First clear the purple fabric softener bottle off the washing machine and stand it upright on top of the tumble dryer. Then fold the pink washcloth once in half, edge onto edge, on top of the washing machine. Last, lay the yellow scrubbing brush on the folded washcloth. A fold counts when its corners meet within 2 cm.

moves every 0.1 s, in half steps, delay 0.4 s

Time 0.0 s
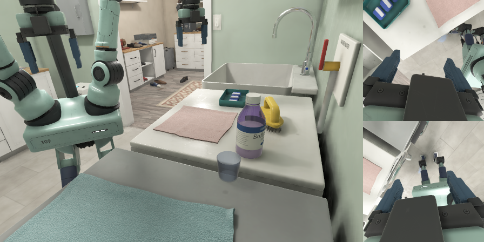C526 R417528391500600500406500467094e349478422 L509529484500600500406500467094e434472490

hold
L503506484496498499500
L510514459491496495500
L518526426484494490500
L525534401477492488500
L528540385473490486500
L530542379472488484500
L531542377472488484500
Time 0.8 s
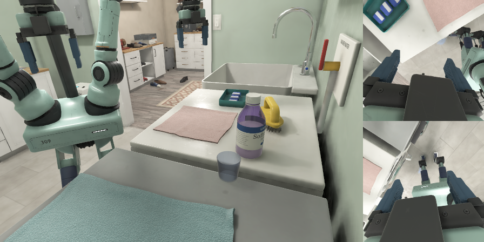C526 R417528391500600500406500467094e349478422 L510530480502600497406501465094e434472490

L531542377472488484500
L531542377470490483500
L531542377470490483500
L530540379470490483500
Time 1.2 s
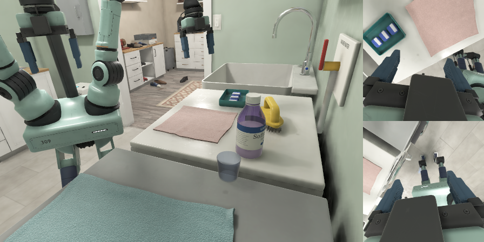C526 R417528391500600500406500467094e349478422 L515538457513597480409503458094e436473489

L530538379472488484500
L530540379472488484500
L531540377472488484500
L532540380470488483500
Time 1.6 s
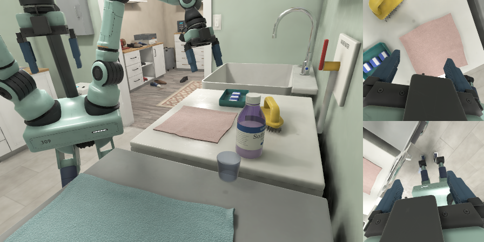C526 R417528391500600500406500467094e349478422 L520545438522591466412504453094e440473487

L532538380470490483500
L530536387474490484500
L526532397476490485500
L522526414479492488500
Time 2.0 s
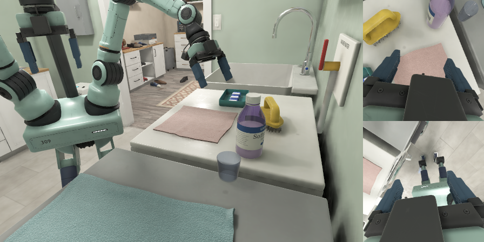C526 R417528391500600500406500467094e349478422 L526553413535580451417503445094e448477481

L517522434484494490500
L513514458489496494500
L506506477
hold
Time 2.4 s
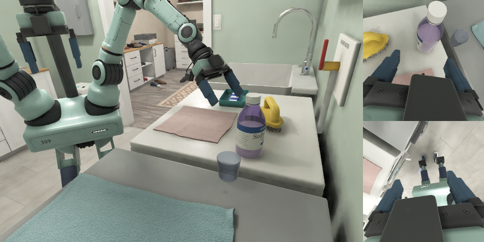C526 R417528391500600500406500467094e349478422 L530558396543570443420501440094e455480474

L501498498
hold
hold
L507508492
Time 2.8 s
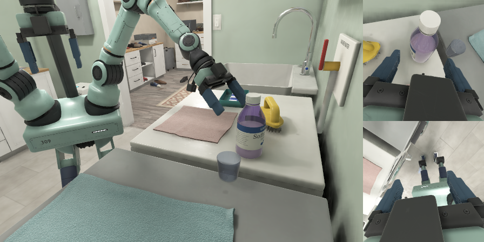C526 R417528391500600500406500467094e349478422 L532561389547565440421500438094e460484470

L516522478
L531542462
L542554449
L544558448
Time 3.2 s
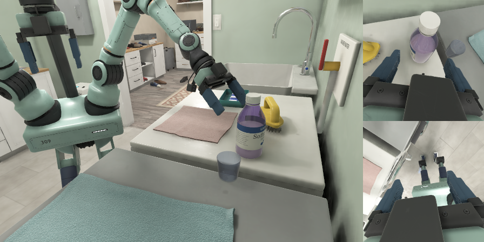C526 R417528391500600500406500467094e349478422 L532561389547565440421500438094e460484470

L538552452499500497500
L531540462
L523528472
L516516485
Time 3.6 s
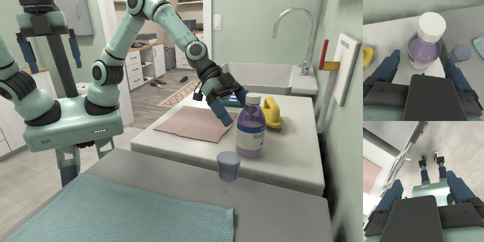C526 R417528391500600500406500467094e349478422 L538568382547565440421500438094e465489465

L507508492
hold
hold
hold
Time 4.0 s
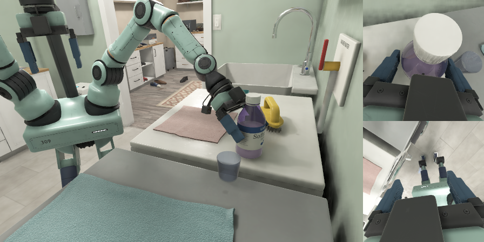C526 R417528391500600500406500467094e349478422 L543575375547564440421500438094e472497458

L500498500500500500460
L500498500500500500460
L500496500500500500460
L500494500500500500490
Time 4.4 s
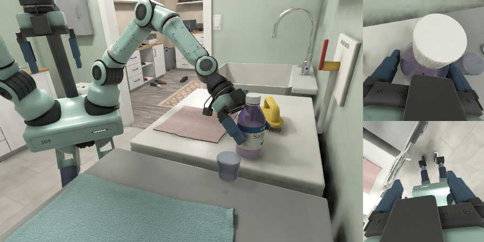C526 R417528391500600500406500467094e349478422 L544576375548564439421500438094e472499457

L500480500500500500490
L500460500500498500490
L494436500
L480420497500500500500
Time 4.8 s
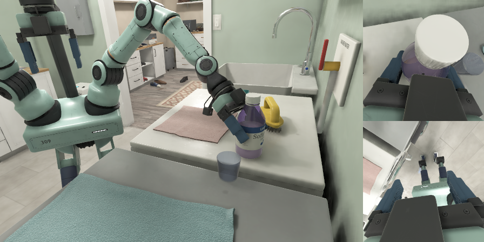C526 R417528391500600500406500467094e349478422 L544576375547564440421500438074e472499457

L447422488500504500500
L412438479500510500500
L383464471500512500500
L370482471500514500500
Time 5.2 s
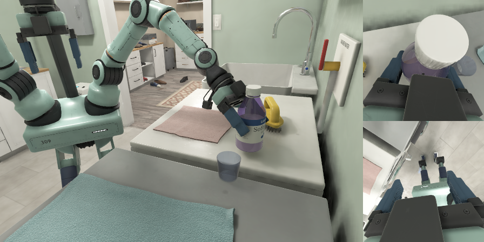C526 R417528391500600500406500467094e349478422 L543568375548564440422500438074e469496456

L365494467500514500500
L367498468500514500500
L365500467500514500500
L365498467500514500500
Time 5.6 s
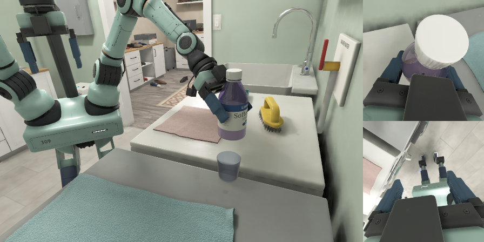C526 R417528391500600500406500467094e349478422 L528558371544564437418500442074e459487457

L363498466500514500500
L363498466500516500500
L365508467500516500500
L373520470500516500500
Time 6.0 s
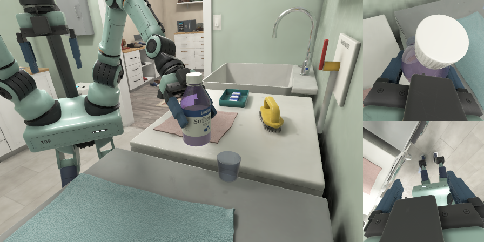C526 R417528391500600500406500467094e349478422 L501558365538564434413500450074e446480458

L400544477500512500500
L431562484
L467566492
L486558497
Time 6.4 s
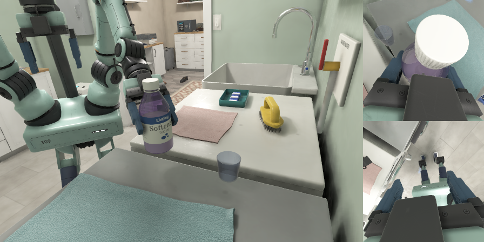C526 R417528391500600500406500467094e349478422 L477560359532564430409500459074e435477455

L496544501
L497532501
L497520501
L499510502
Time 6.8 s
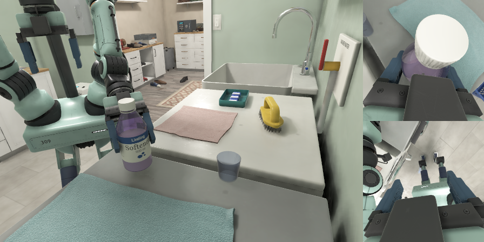C526 R417528391500600500406500467094e349478422 L468570357530564429408500461074e434479450

hold
L500502500
hold
L500502500
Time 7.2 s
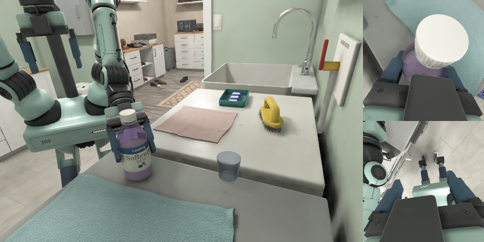C526 R417528391500600500406500467094e349478422 L468576357530564429408500461074e436481446

hold
R500500500500500500460 L500502500502500501520
R500500500500500500460 L499500502
R500500500500500500460 L498496506
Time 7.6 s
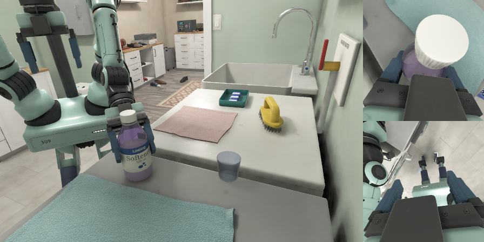C526 R417528391500600500406500467094e349478422 L468576357530564429408500461074e436481446

R500500500500500500471 L495488515
L491480524
L484462539
L480454550
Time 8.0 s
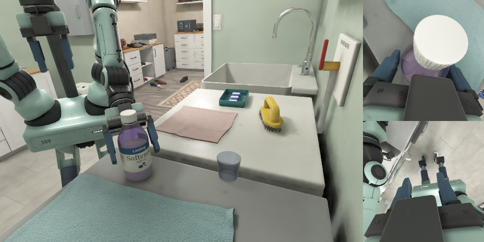C526 R417528391500600500406500467041e349478422 L468576357529565430408500461094e436481446

R505502504500498500500 L483458547e504476572
R509504510498496499500 L495474538
R515508512499494497500 L502482530500498500500
R515508512 L505486527
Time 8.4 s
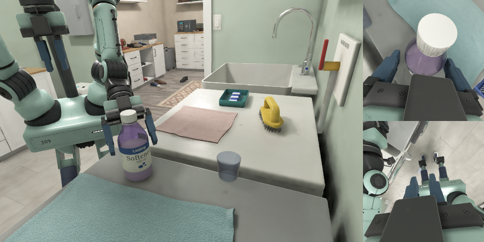C526 R417528391500600500406500467025e349478422 L465570364529565430408500462094e435477455

R512508513499494497500 L503484527e525496543
R512506513 L506482525e542502549
R514506514498494499500 L510468520494498500500e593522571
R518510515498494499500 L510482527499498502500e643556583
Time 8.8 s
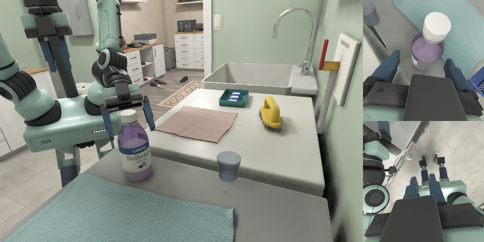C526 R419529392501600499407500464025e349478422 L465566370530565430408500461094e437475462

R540522536497484497500 L533504550509494505500e647574588
R568536560496474494500 L564520576518488509500e606568589
R586546580494466492500 L592516588516484508500e562550594
R592548586493464489500 L600510589514484509500e537540592
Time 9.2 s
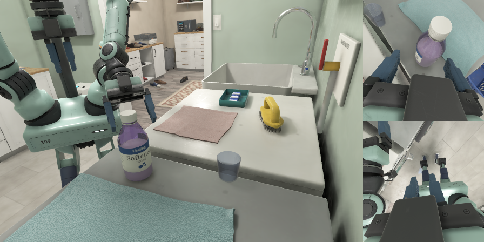C526 R421530395502600499408501461025e350478422 L466561374530563428408499460094e445476472

R592550586493462489500 L603510587512484508500e525536585
R595550585491462488500 L605512586514484509500e517534578
R595550585493462489500 L605512586514484509500e513534570
R594550587493464489500 L605512586514484509500e511534563
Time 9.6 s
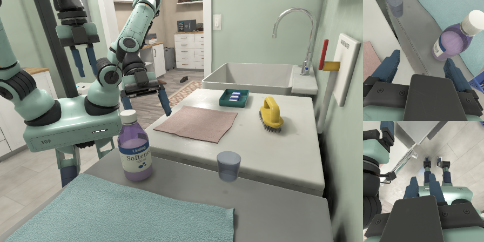C526 R433536405505600496415503447025e355478424 L477564386532570436411498454094e466487488

R594548587493464489500 L603512587512484508500e513538558
R594550587491464490500 L603514586512484508500e518546555
R594550587493462489500 L603512586512484508500e517548547
R594550589493462489500 L603512587514484509500e514542537
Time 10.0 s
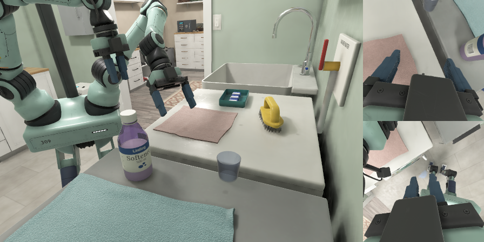C526 R450545420513599494430505429025e366481427 L496566402533577446417497445094e470494503

R592550586493464489500 L602512589514484509500
R594548587491464488500 L601512587514484509500
R594550587493464489500 L599516584514482509500
R592550586493462489500 L596522581516482510500
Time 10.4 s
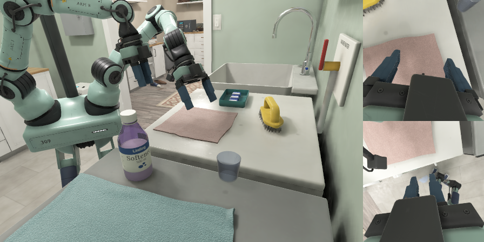C526 R469556438521598493451505413025e383489434 L517568419534583456423497436094e474504514

R584548579493462489500 L578538568513486507500
R574548567493464491500 L557558548
R556558552494476492500 L531566526
R542572538 L515560512
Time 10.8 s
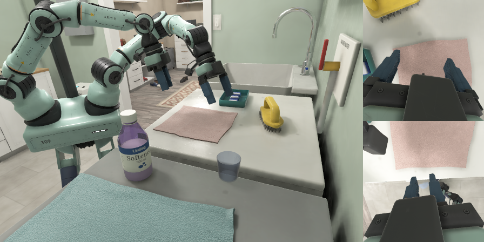C526 R484563452528596494469503405025e393497440 L533570433532588466430498429094e476508517

R524574521499496497500 L502538501
R512564508
R502540501
L500500500
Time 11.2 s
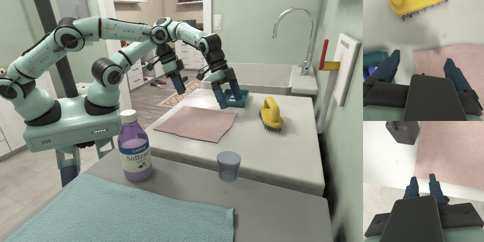C526 R496573463533594496488500401025e403509448 L543580441532590471433500426094e479514517

R500504500
hold
hold
L500500500500500500460
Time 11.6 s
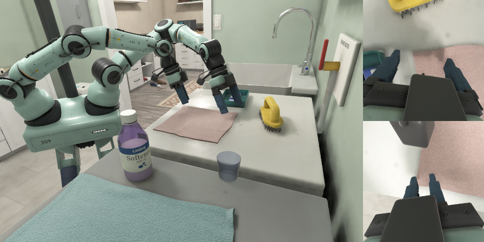C526 R499584465534594496489500401025e407516450 L543584441532590471433500426094e480516517

R500504500 L500502500500500500460
R500506500 L502506501500500500460
R500510500 L502510501500500500464
R500510500 L502510501
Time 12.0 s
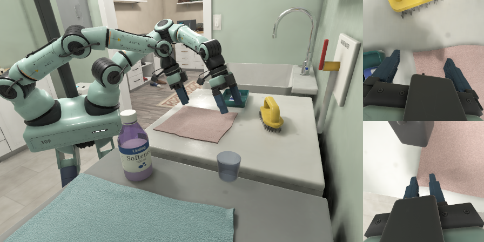C526 R499584465534594496489500401025e407516450 L543584441532590471433500426092e480516517

R500512500 L500510500
R501512503 L500510500
R501512503 L502510501498502499500
R501510503 L502510501
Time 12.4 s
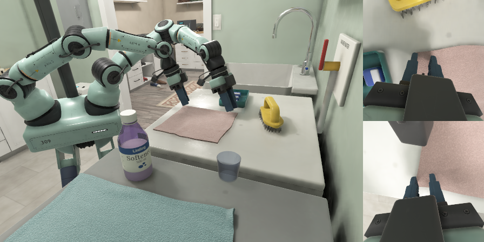C526 R499585465534594496489500401025e407516450 L543585441532590471433500426025e481517517

R500510500 L501510503
R500512500 L500512500
R501514498 L500514500
R500514500 L500514500
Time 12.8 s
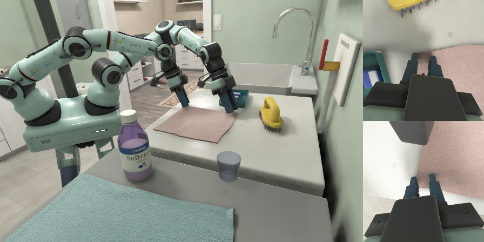C526 R499587466534594496489500401025e408517451 L543587441532590470432500426025e481518518

R500514500 L500514500
R500500500 L500500500
hold
hold
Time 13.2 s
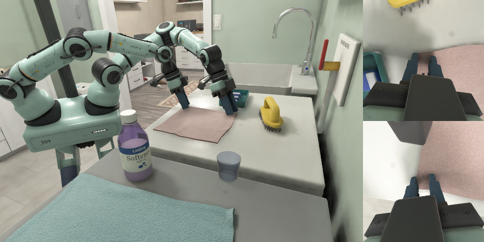C526 R499589466534594496489500401025e408518451 L543589441532590470432500426025e481519518

hold
hold
hold
R500502500 L500502500
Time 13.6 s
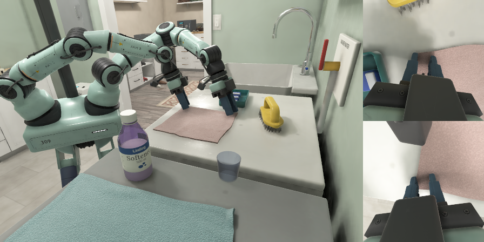C526 R499589466534594496489500401025e408518451 L543589441532590470432500426025e481519518

R500504500 L500504500
hold
hold
R500504500500502500490 L500506500500500500490
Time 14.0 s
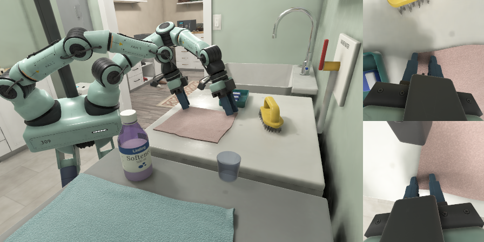C526 R499589466534594496489500401025e408518451 L543589441532590470432500426025e481519518

R500506500500502500490 L500506500500500500490
R500504500500500500492 L500504500500500500490
R500502500500500500492 L501502503500498500492
R500496500500500500493 L502496501502498501494
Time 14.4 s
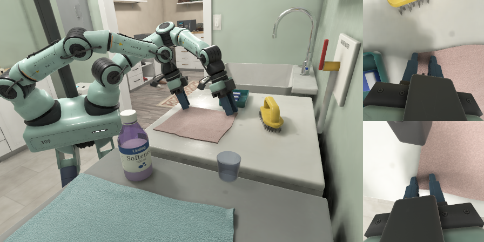C526 R499589465534594496489500401016e408518451 L543589441532590470432500426020e481519518

R498488499 L501488498
R498474495 L498474493500500500500
R494464492500500500495 L495466490
R493464489 L495466490
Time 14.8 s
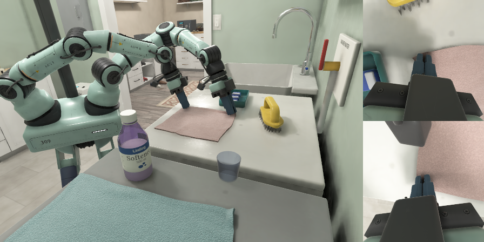C526 R499589465534594496489500401006e408517451 L543589441533590470433500426004e481519518

R493474489 L495472490
R496484492
R499494497
L501498498
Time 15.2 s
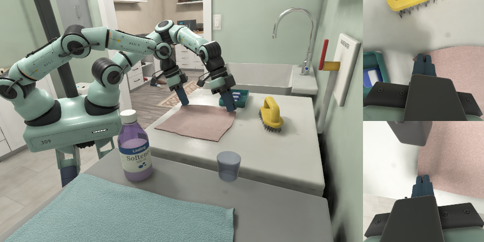C526 R498584464534594496489500401003e407515450 L543584440532590470433500426004e481517517

hold
hold
L500500500
R498496499 L499498497
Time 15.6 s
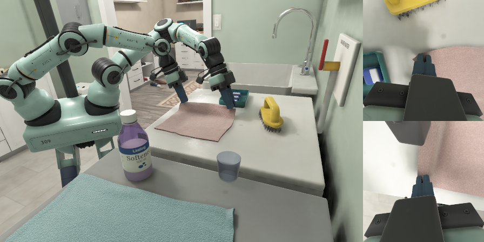C526 R498582463534594496489500401003e406513449 L542582439532590470433500426004e480515517

R493482489504504501500 L493484489504498501500
R486466474505508504500 L486466474508494501500
R474448453509514505500 L476448453512490502500
R465442439511518506500 L468440435514488503500
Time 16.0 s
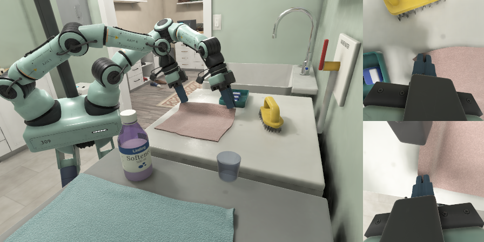C526 R498582463534594496489500401003e406513449 L542581439532590470433500426004e480515517

R459448424513522507500 L459448424516486503500
R455466418514524509500 L454466416516484503500
R454498416514524509500 L454498416516484503500
R454528416514522509500 L456526416516484503500
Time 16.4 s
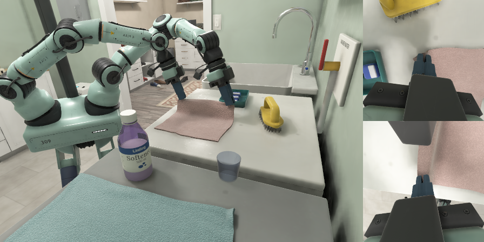C526 R494574456532595498481504402003e402508444 L538574432533592477436503423004e480509508

R456552421514522507500 L458550421514484503500
R460564426513520507500 L460562426514486503500
R465564437511518506500 L465564437510488501500
R470556447509514505500 L471558445508490501500
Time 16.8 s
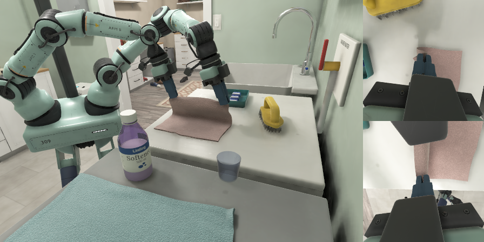C526 R486572442527596501467511406003e396503434 L530572417532594490444510418004e482505491

R476544460507510505500 L479546458506492500500
R483534471505506504500 L484534469
R491520484504504501500 L491518484502498501500
R496508492502502501500
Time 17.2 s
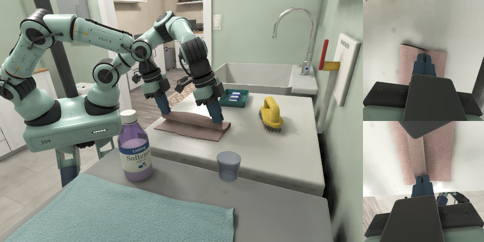C526 R480582431525597505457515411003e394503427 L524581406531595498450515415004e486510479

hold
hold
hold
R499498502500500500529 L500498500500500500528
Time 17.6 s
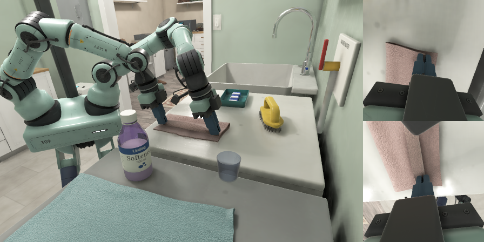C526 R477587426523597507453518413003e393505422 L521587401531595502453517414004e488515472

R501496503 L502496501
R501492504497500501500 L504492501497500501500
R497490501492500504500 L503490499494500504500
R489492490487500506500 L498492487489500507500
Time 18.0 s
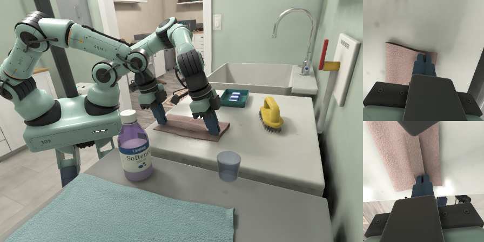C526 R477587426523597507454518413003e393505422 L521587401530595502453517414005e488515472

R479496476482500508500 L491496471484500509500
R471504462481500510500 L484504454482500508500
R468508459481500510500 L482508449482500508500e504514489
R473514463487500508500 L483514458487500506500
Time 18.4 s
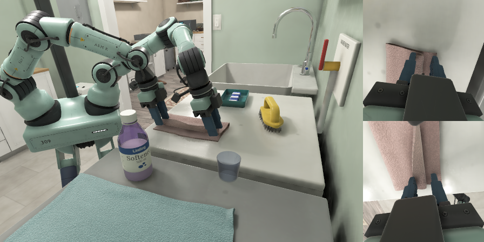C526 R477586426522597505453515413032e393504423 L521585401529596500452514413032e488515473

R483516475 L488518474
R491514488 L492514487
L498506495
R499492497 L501478498
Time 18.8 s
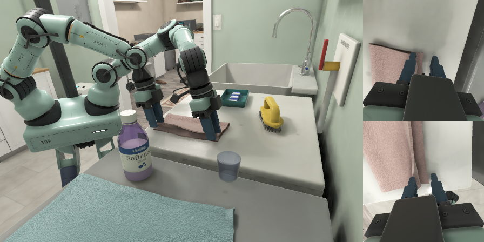C526 R472586420516598494453502412032e392502425 L519586394524597490452503412032e489517472

R501474498 L502450501
R499456497 L513428507497494501500
R496444499 L522424514496488501500
R488440492 L527442518493478502500
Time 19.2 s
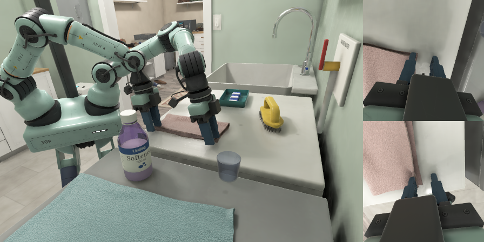C526 R470588417515599492453500412032e392502425 L518587391523597488452501412032e489518470

R480444484 L524464517491468501500
R469454474500498500500 L526482516487460502500e493482513
R460466469500494500500 L530486517487458502500
R453474464500494500500 L534486523487458502500
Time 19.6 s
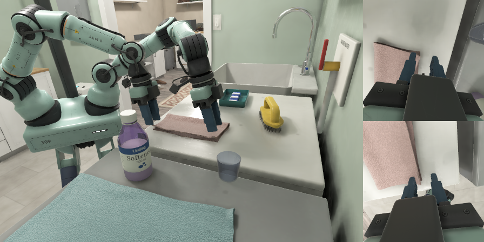C526 R470580417515599492453500412032e390500425 L520576393523596488456499410032e487514472

R451478464500494500500 L536486524487458502500
R450478461498494499500 L538486524487456502500
R450478463498494499500 L538486524487456502500
R450478461500494500500 L538486524487458500500
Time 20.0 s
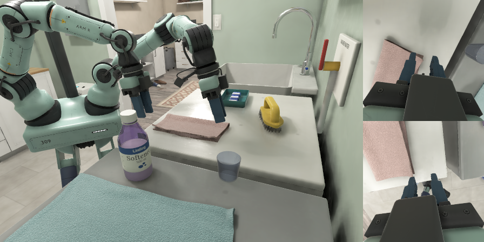C526 R464572413516598492455500411032e384495423 L525572396525596486479492403032e486511474

R452478462500494500500 L538486524487458500500
R452478462500494500500 L537484526487458500500
R451480464500494500500 L537486526487458502500e494490506
R450480463500496500500 L537486526487458502500
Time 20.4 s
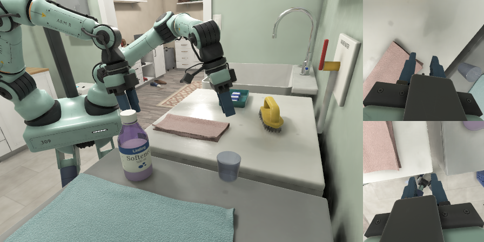C526 R455569406517598492458500409032e375490420 L532569400528595486506483402032e486510477

R450480463501496498500 L538486524487458502500
R451478464501494498500 L538484524487458502500
R452478462500494500500 L538486524487458502500
R452478462500494500500 L537486526487458502500
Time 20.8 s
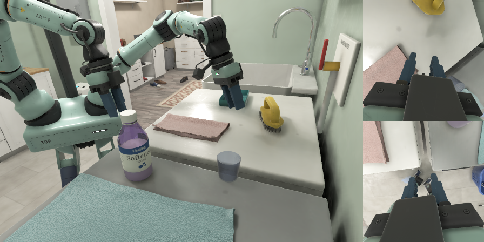C526 R446565399517598493461500408032e366486417 L539567404531594486531476408032e485509479

R450480461500494500500 L537486526487458500500
R450480463 L537486526487458500500
R451480464498496499500 L536486524487458500500
R452478462498494499500 L536486524487458502500
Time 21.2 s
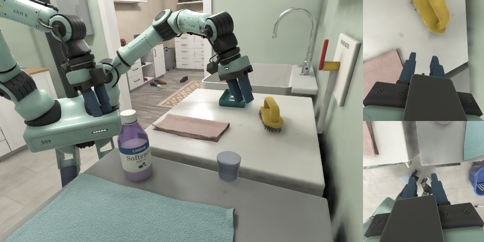C526 R437561392518598494465501406032e358484415 L546564409534593487554469422032e484508479

R450480461 L537486526487458502500e500500494
R450478461500494500500 L537486526487458502500e501500492
R451480464500494500500 L537484526487458502500
R455480465 L534486523487462500500
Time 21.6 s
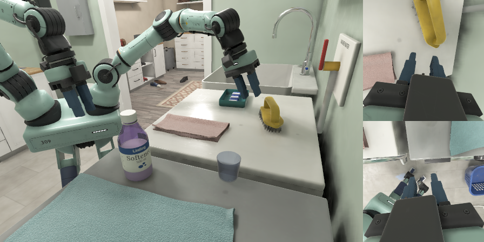C526 R428557386519598494467500405032e350482414 L552562413537592488572464441032e485508479

R462484469500496500500 L531490522489466500500
R468486476 L524492517492472499500
R474490482500498500500 L519494513494478500500
R485494488500498500500 L511496506
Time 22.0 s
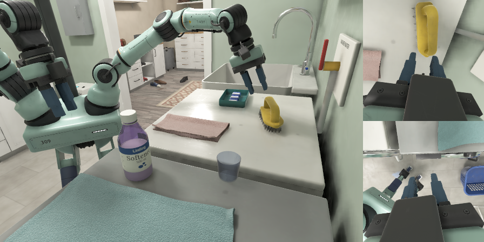C526 R419553379520598494471500404032e343480414 L559559418538592491585461465032e485509478

hold
hold
hold
R519508517499500502469 L482506491502504505500
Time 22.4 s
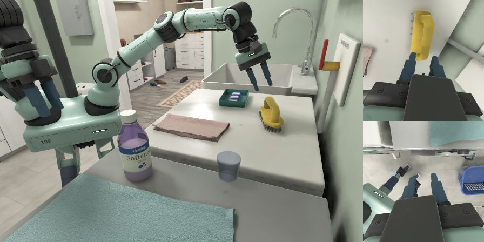C526 R414551375520598495473500404032e338480415 L563557421540591492590460482032e486510477

R541516534501502503500 L464512483503506510500
R567526556501502504500 L441520470505510515500
R582532567502504505500 L427526466507514517500e493490495
R591536577502504505500 L419528460506516519500e493490491
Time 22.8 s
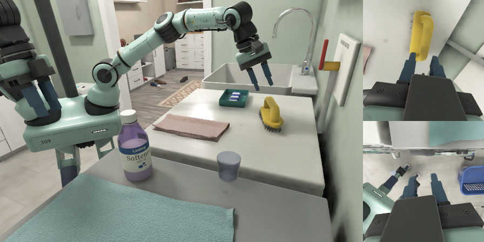C526 R413551374520598495473500404031e338480415 L563557421540591492590460483032e486510477

R593536578502504505500 L414528461507516522500
R593536578500504506500 L414528461507514522500
R593536578500504506500 L415528459507516522500
R593536578502504505500 L417528460507516522500
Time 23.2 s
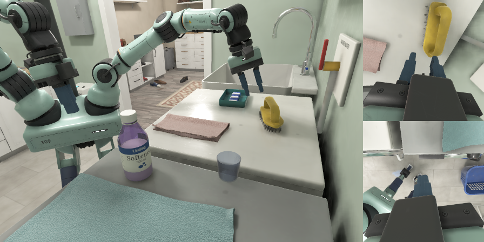C526 R425556384517598495472500404000e346481414 L553561416531595493592468476032e485510476

R591536577502504505500 L416528462508516520500
R591536577502504505500 L416528462508516520500e502506477
R591536577502504505500 L418530462507516522500e502510475
R592540575502504505500 L429534468506514519500
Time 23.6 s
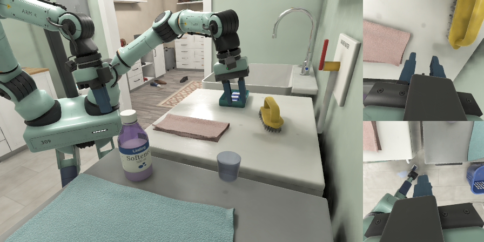C526 R442562398513599496469500405000e361485415 L537566409518598495592481466032e485509474

R587546571502504505500 L442544473505510517500
R567558556501502504500 L462552482503506510500
R543566539 L476556489
R521566518 L489552494
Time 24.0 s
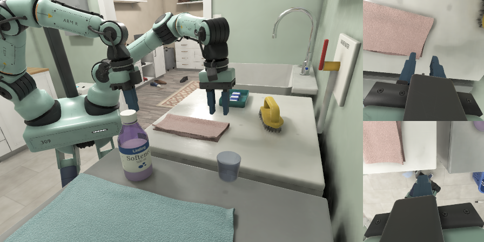C526 R461569413509600497466500406000e383495421 L521572401504600499589496455032e486512469

R509558505 L495544496
R501544496 L498536495
R496536492 L496532494
R496524492 L496524494
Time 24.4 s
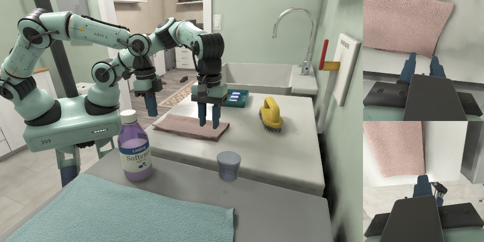C526 R471580421506600497465500406000e394504426 L515582399500600500588500453032e488516468

R496518494 L498518495
R499512497 L499512496
R498508499 L501508498
R500504500
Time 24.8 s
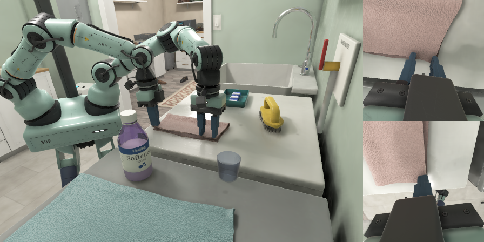C526 R471587421506600497465500406000e395506425 L515587398500600500588500453032e489518467

L500502500
hold
hold
R500484500 L500488500e494488498
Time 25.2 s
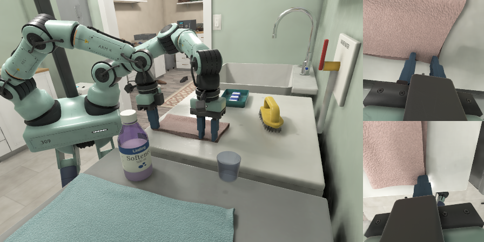C526 R470589420507600497465500406000e395507424 L515589397500600500588500453032e489520467

R501464498 L500474500
R497436497 L500452500
R490420492 L504438501
R470418477499498497500 L514428507
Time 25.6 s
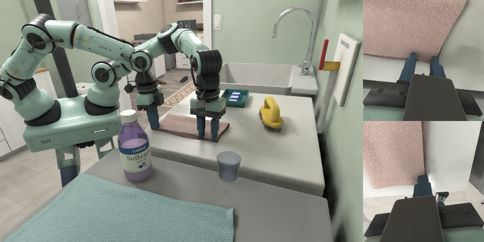C526 R470589420507600497465500406000e395507424 L515589397500600500588500453032e489520467

R448426456 L529428515499498497500
R427442438499498496500 L547442523497492490500
R416454432499496496500 L561456530493488483500e488472521
R411462428498496495500 L573468534493484478500e489474526
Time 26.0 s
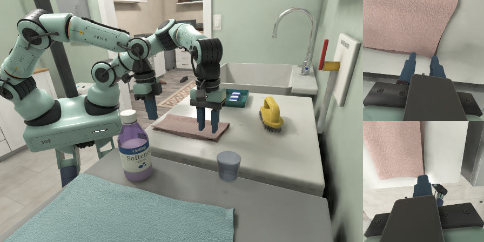C526 R469578419507600497465500406000e393503425 L515580398500600500588500453032e487516467

R411466428498496495500 L580472539493484478500e491480524
R411464428498496495500 L583472540492484480500e496486524
R412466426499496496500 L585474541494484481500
R412466426499496496500 L583474540494486481500
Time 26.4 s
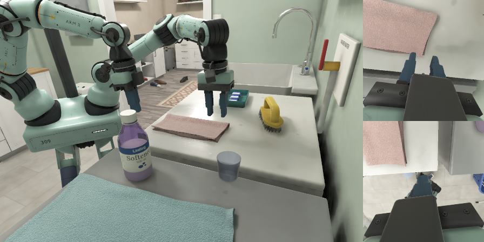C526 R454567407510599497468500405000e376491418 L526570403508600497590491458032e485511470

R411466428498496495500 L583474542493486478500
R411464428498498495500 L583474542493486478500
R412464431498498495500 L583474542492484480500
R418468433499498496500 L576476538493486483500
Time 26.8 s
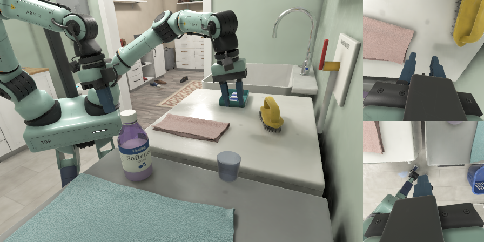C526 R440561396514599496470500405000e363486415 L539565409519598495592480467032e485509473

R428472440499496496500 L567478532495488483500e501500504
R443478452 L554482528496490486500
R457484466499498497500 L541486521498492489500
R476492479 L524492511
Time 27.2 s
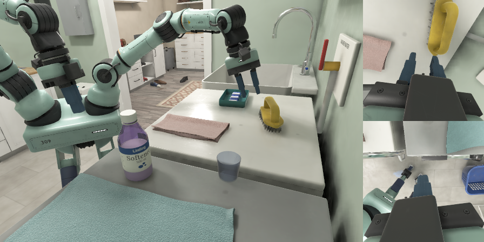C526 R422554382518598495472500404000e345481414 L555560417533594492592466478032e486510477

R490496492 L511498504
hold
hold
hold
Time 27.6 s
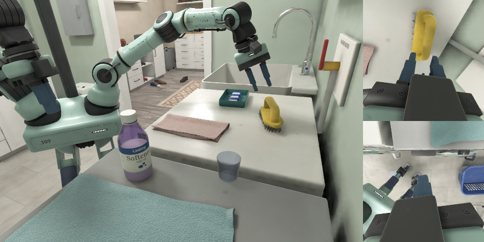C526 R414551375520598495473500404000e339480414 L563558421539592493590460483032e486510477

L506516500500498500538
L515534499498496499500
L525558496500494500500
L530568494500494500500
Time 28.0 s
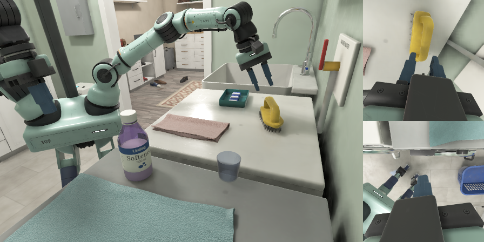C526 R413551374520598495473500404000e338480414 L564557421540591493590460483032e486510477

L528568493500494500500
L525556496
L518542498501496498500
L513530498501496498500
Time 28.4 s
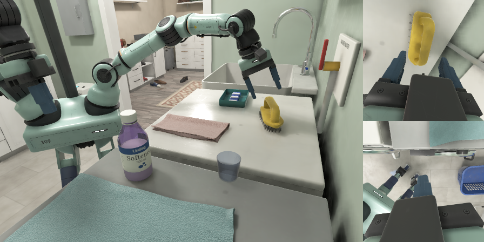C526 R414551374520598495473500404000e338480414 L567564421540591493590459485070e487513476

L507518498
L504508499
hold
hold
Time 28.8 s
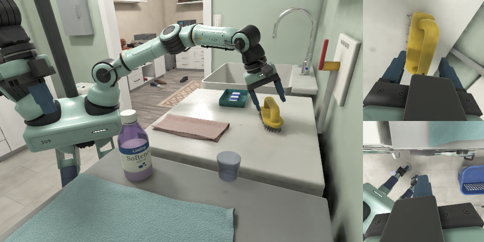C526 R414551374520598495473500404000e338480414 L571574420540591495591459488070e491521473

hold
L500498500500500500460
L500496500500500500460
L500496500500500500460
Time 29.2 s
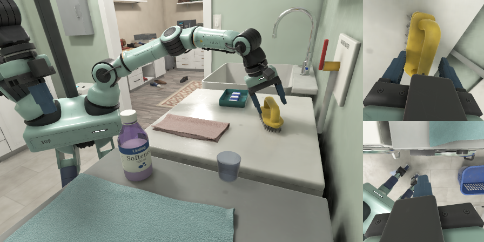C526 R414551374520598495473500404000e338480414 L571576420541591495590459489070e491523472

L500496500500500500470
L500490500
L498478499
L494458498e491480490
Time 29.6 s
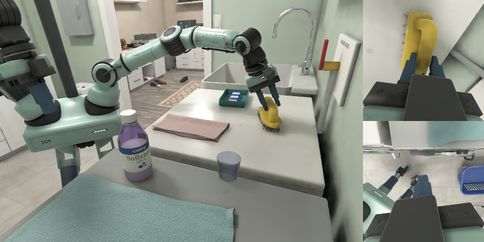C526 R414551374520598495473500404000e338480414 L571575420541591495590459489026e491522472

L490442499499498502500e484472490
L472438501499492502500
L455446501499482502500
L441466500500472500500
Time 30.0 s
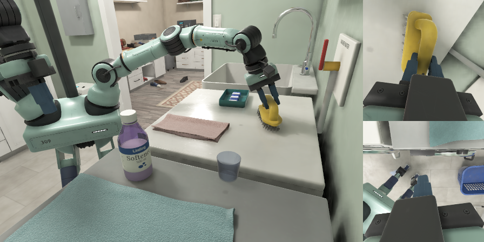C526 R414551374520598495473500404000e338480414 L571572420541591495590459489026e490521471

L434482500500462500500
L425494501500458500500
L416498502500456500500
L412500503500458500500e465450502
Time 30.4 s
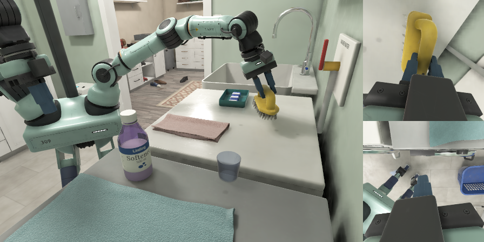C526 R414551374520598495473500404000e338480414 L566563420540591497591460495026e488515472

L409498499500456500500
L408500501499456502500e475468498
L409498499499456502500e484476498
L411500500501456503500e482478496
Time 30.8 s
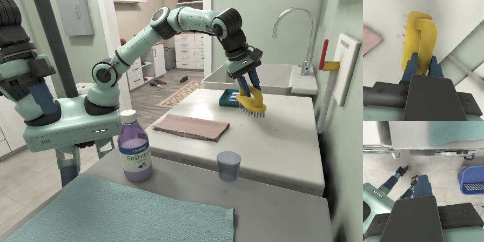C526 R414551374520598495473500404000e338480414 L552562420540591508589459519026e483506474

L411500500502456501500
L409500499500456500500
R498500499 L407498499500458500500
L407498499500458500500e491492495
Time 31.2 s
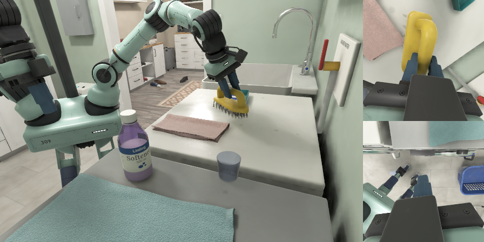C526 R414551374520598495473500404000e338480414 L534562420536591519580460545026e477499474

L411500498500456500500
L422502500500456500500
L434506500499458502500
L443516499499468502500
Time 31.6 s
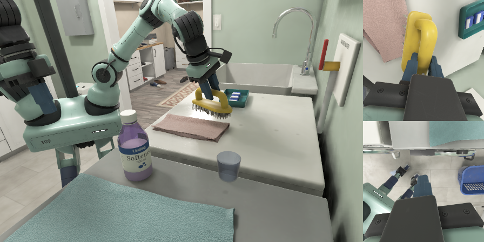C526 R413551374520598495473500404000e338480414 L520562420530591527567459562026e474495473

L449530499501478503500
L462540499
L477544498500496500500
L490538499e517520500
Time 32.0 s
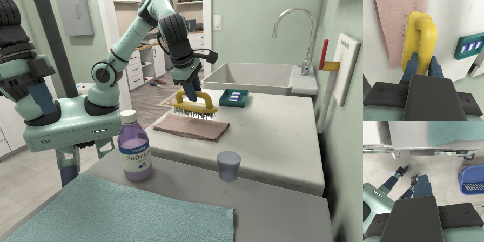C526 R413551374520598495473500404000e338480414 L506562420522591534548460578026e473495471

L498530499e518522502
L500520500e516516503
L500512500
hold
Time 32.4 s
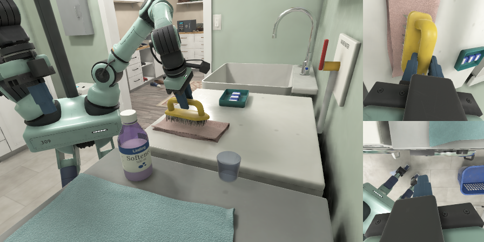C526 R413551374520598495473500404000e338480414 L499570420520591536543459581026e475497470

L500502500
hold
hold
R500500500500500500540 L500500500500500500536
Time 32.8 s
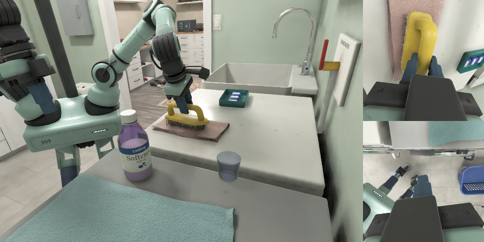C526 R413551374520598495473500404000e338480414 L499573420520591535543459581026e477499470

R500500500500500500540 L500494500
R500500500500500500540 L499484497
R500500500500500500516 L498470495
L495452490
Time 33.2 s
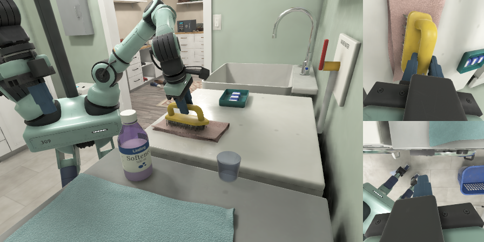C526 R413551374520598495473500404000e338480414 L499573420520591535543460581026e477499471

L492432487
L491410484
L488398481
L490398481
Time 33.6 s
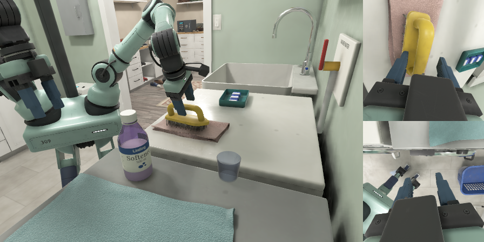C526 R413551374520598495473500404050e338480414 L499570419520591535543460581062e477498471

L490408481e479484482
L492426487
L495444490
L498468495
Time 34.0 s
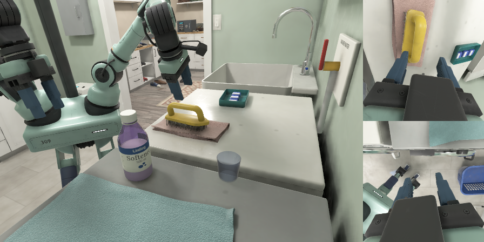C526 R413551374520598495473500404050e338480414 L497551416520592535543460581062e472494469

hold
hold
hold
hold
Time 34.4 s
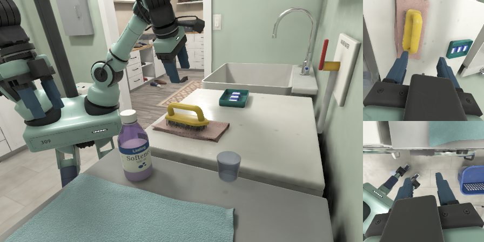C526 R413551374520598495473500404050e338480414 L496541414520591535543460581062e470492467

hold
L500500500
hold
hold
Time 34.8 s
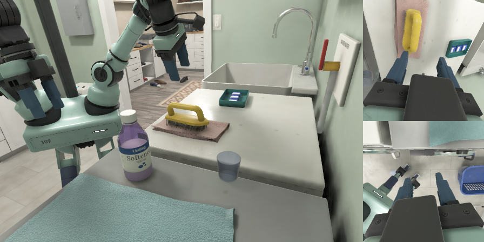C526 R413551374520598495473500404050e338480414 L496540414520591535543460581062e470493466

hold
hold
hold
hold
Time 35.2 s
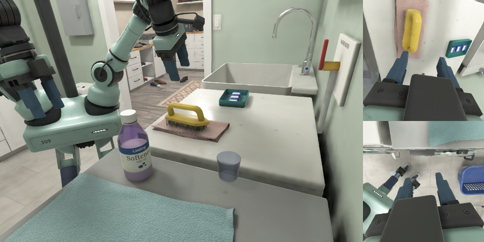C526 R413551374520598495473500404050e338480414 L496540414520591535543459581062e470493466

hold
hold
hold
hold
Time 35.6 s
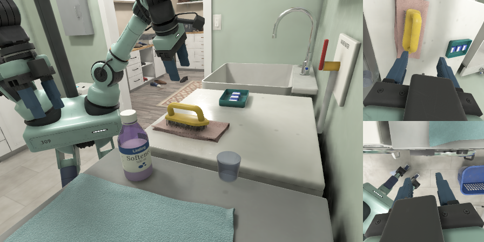C526 R413551374520598495473500404050e338480414 L496540414520591535543459581062e470493466

hold
hold
hold
hold
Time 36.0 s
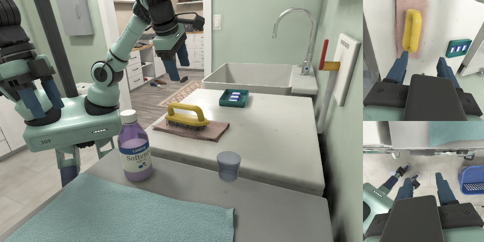C526 R413551374520598495473500404050e338480414 L496540414520591535543459581062e470493466

done
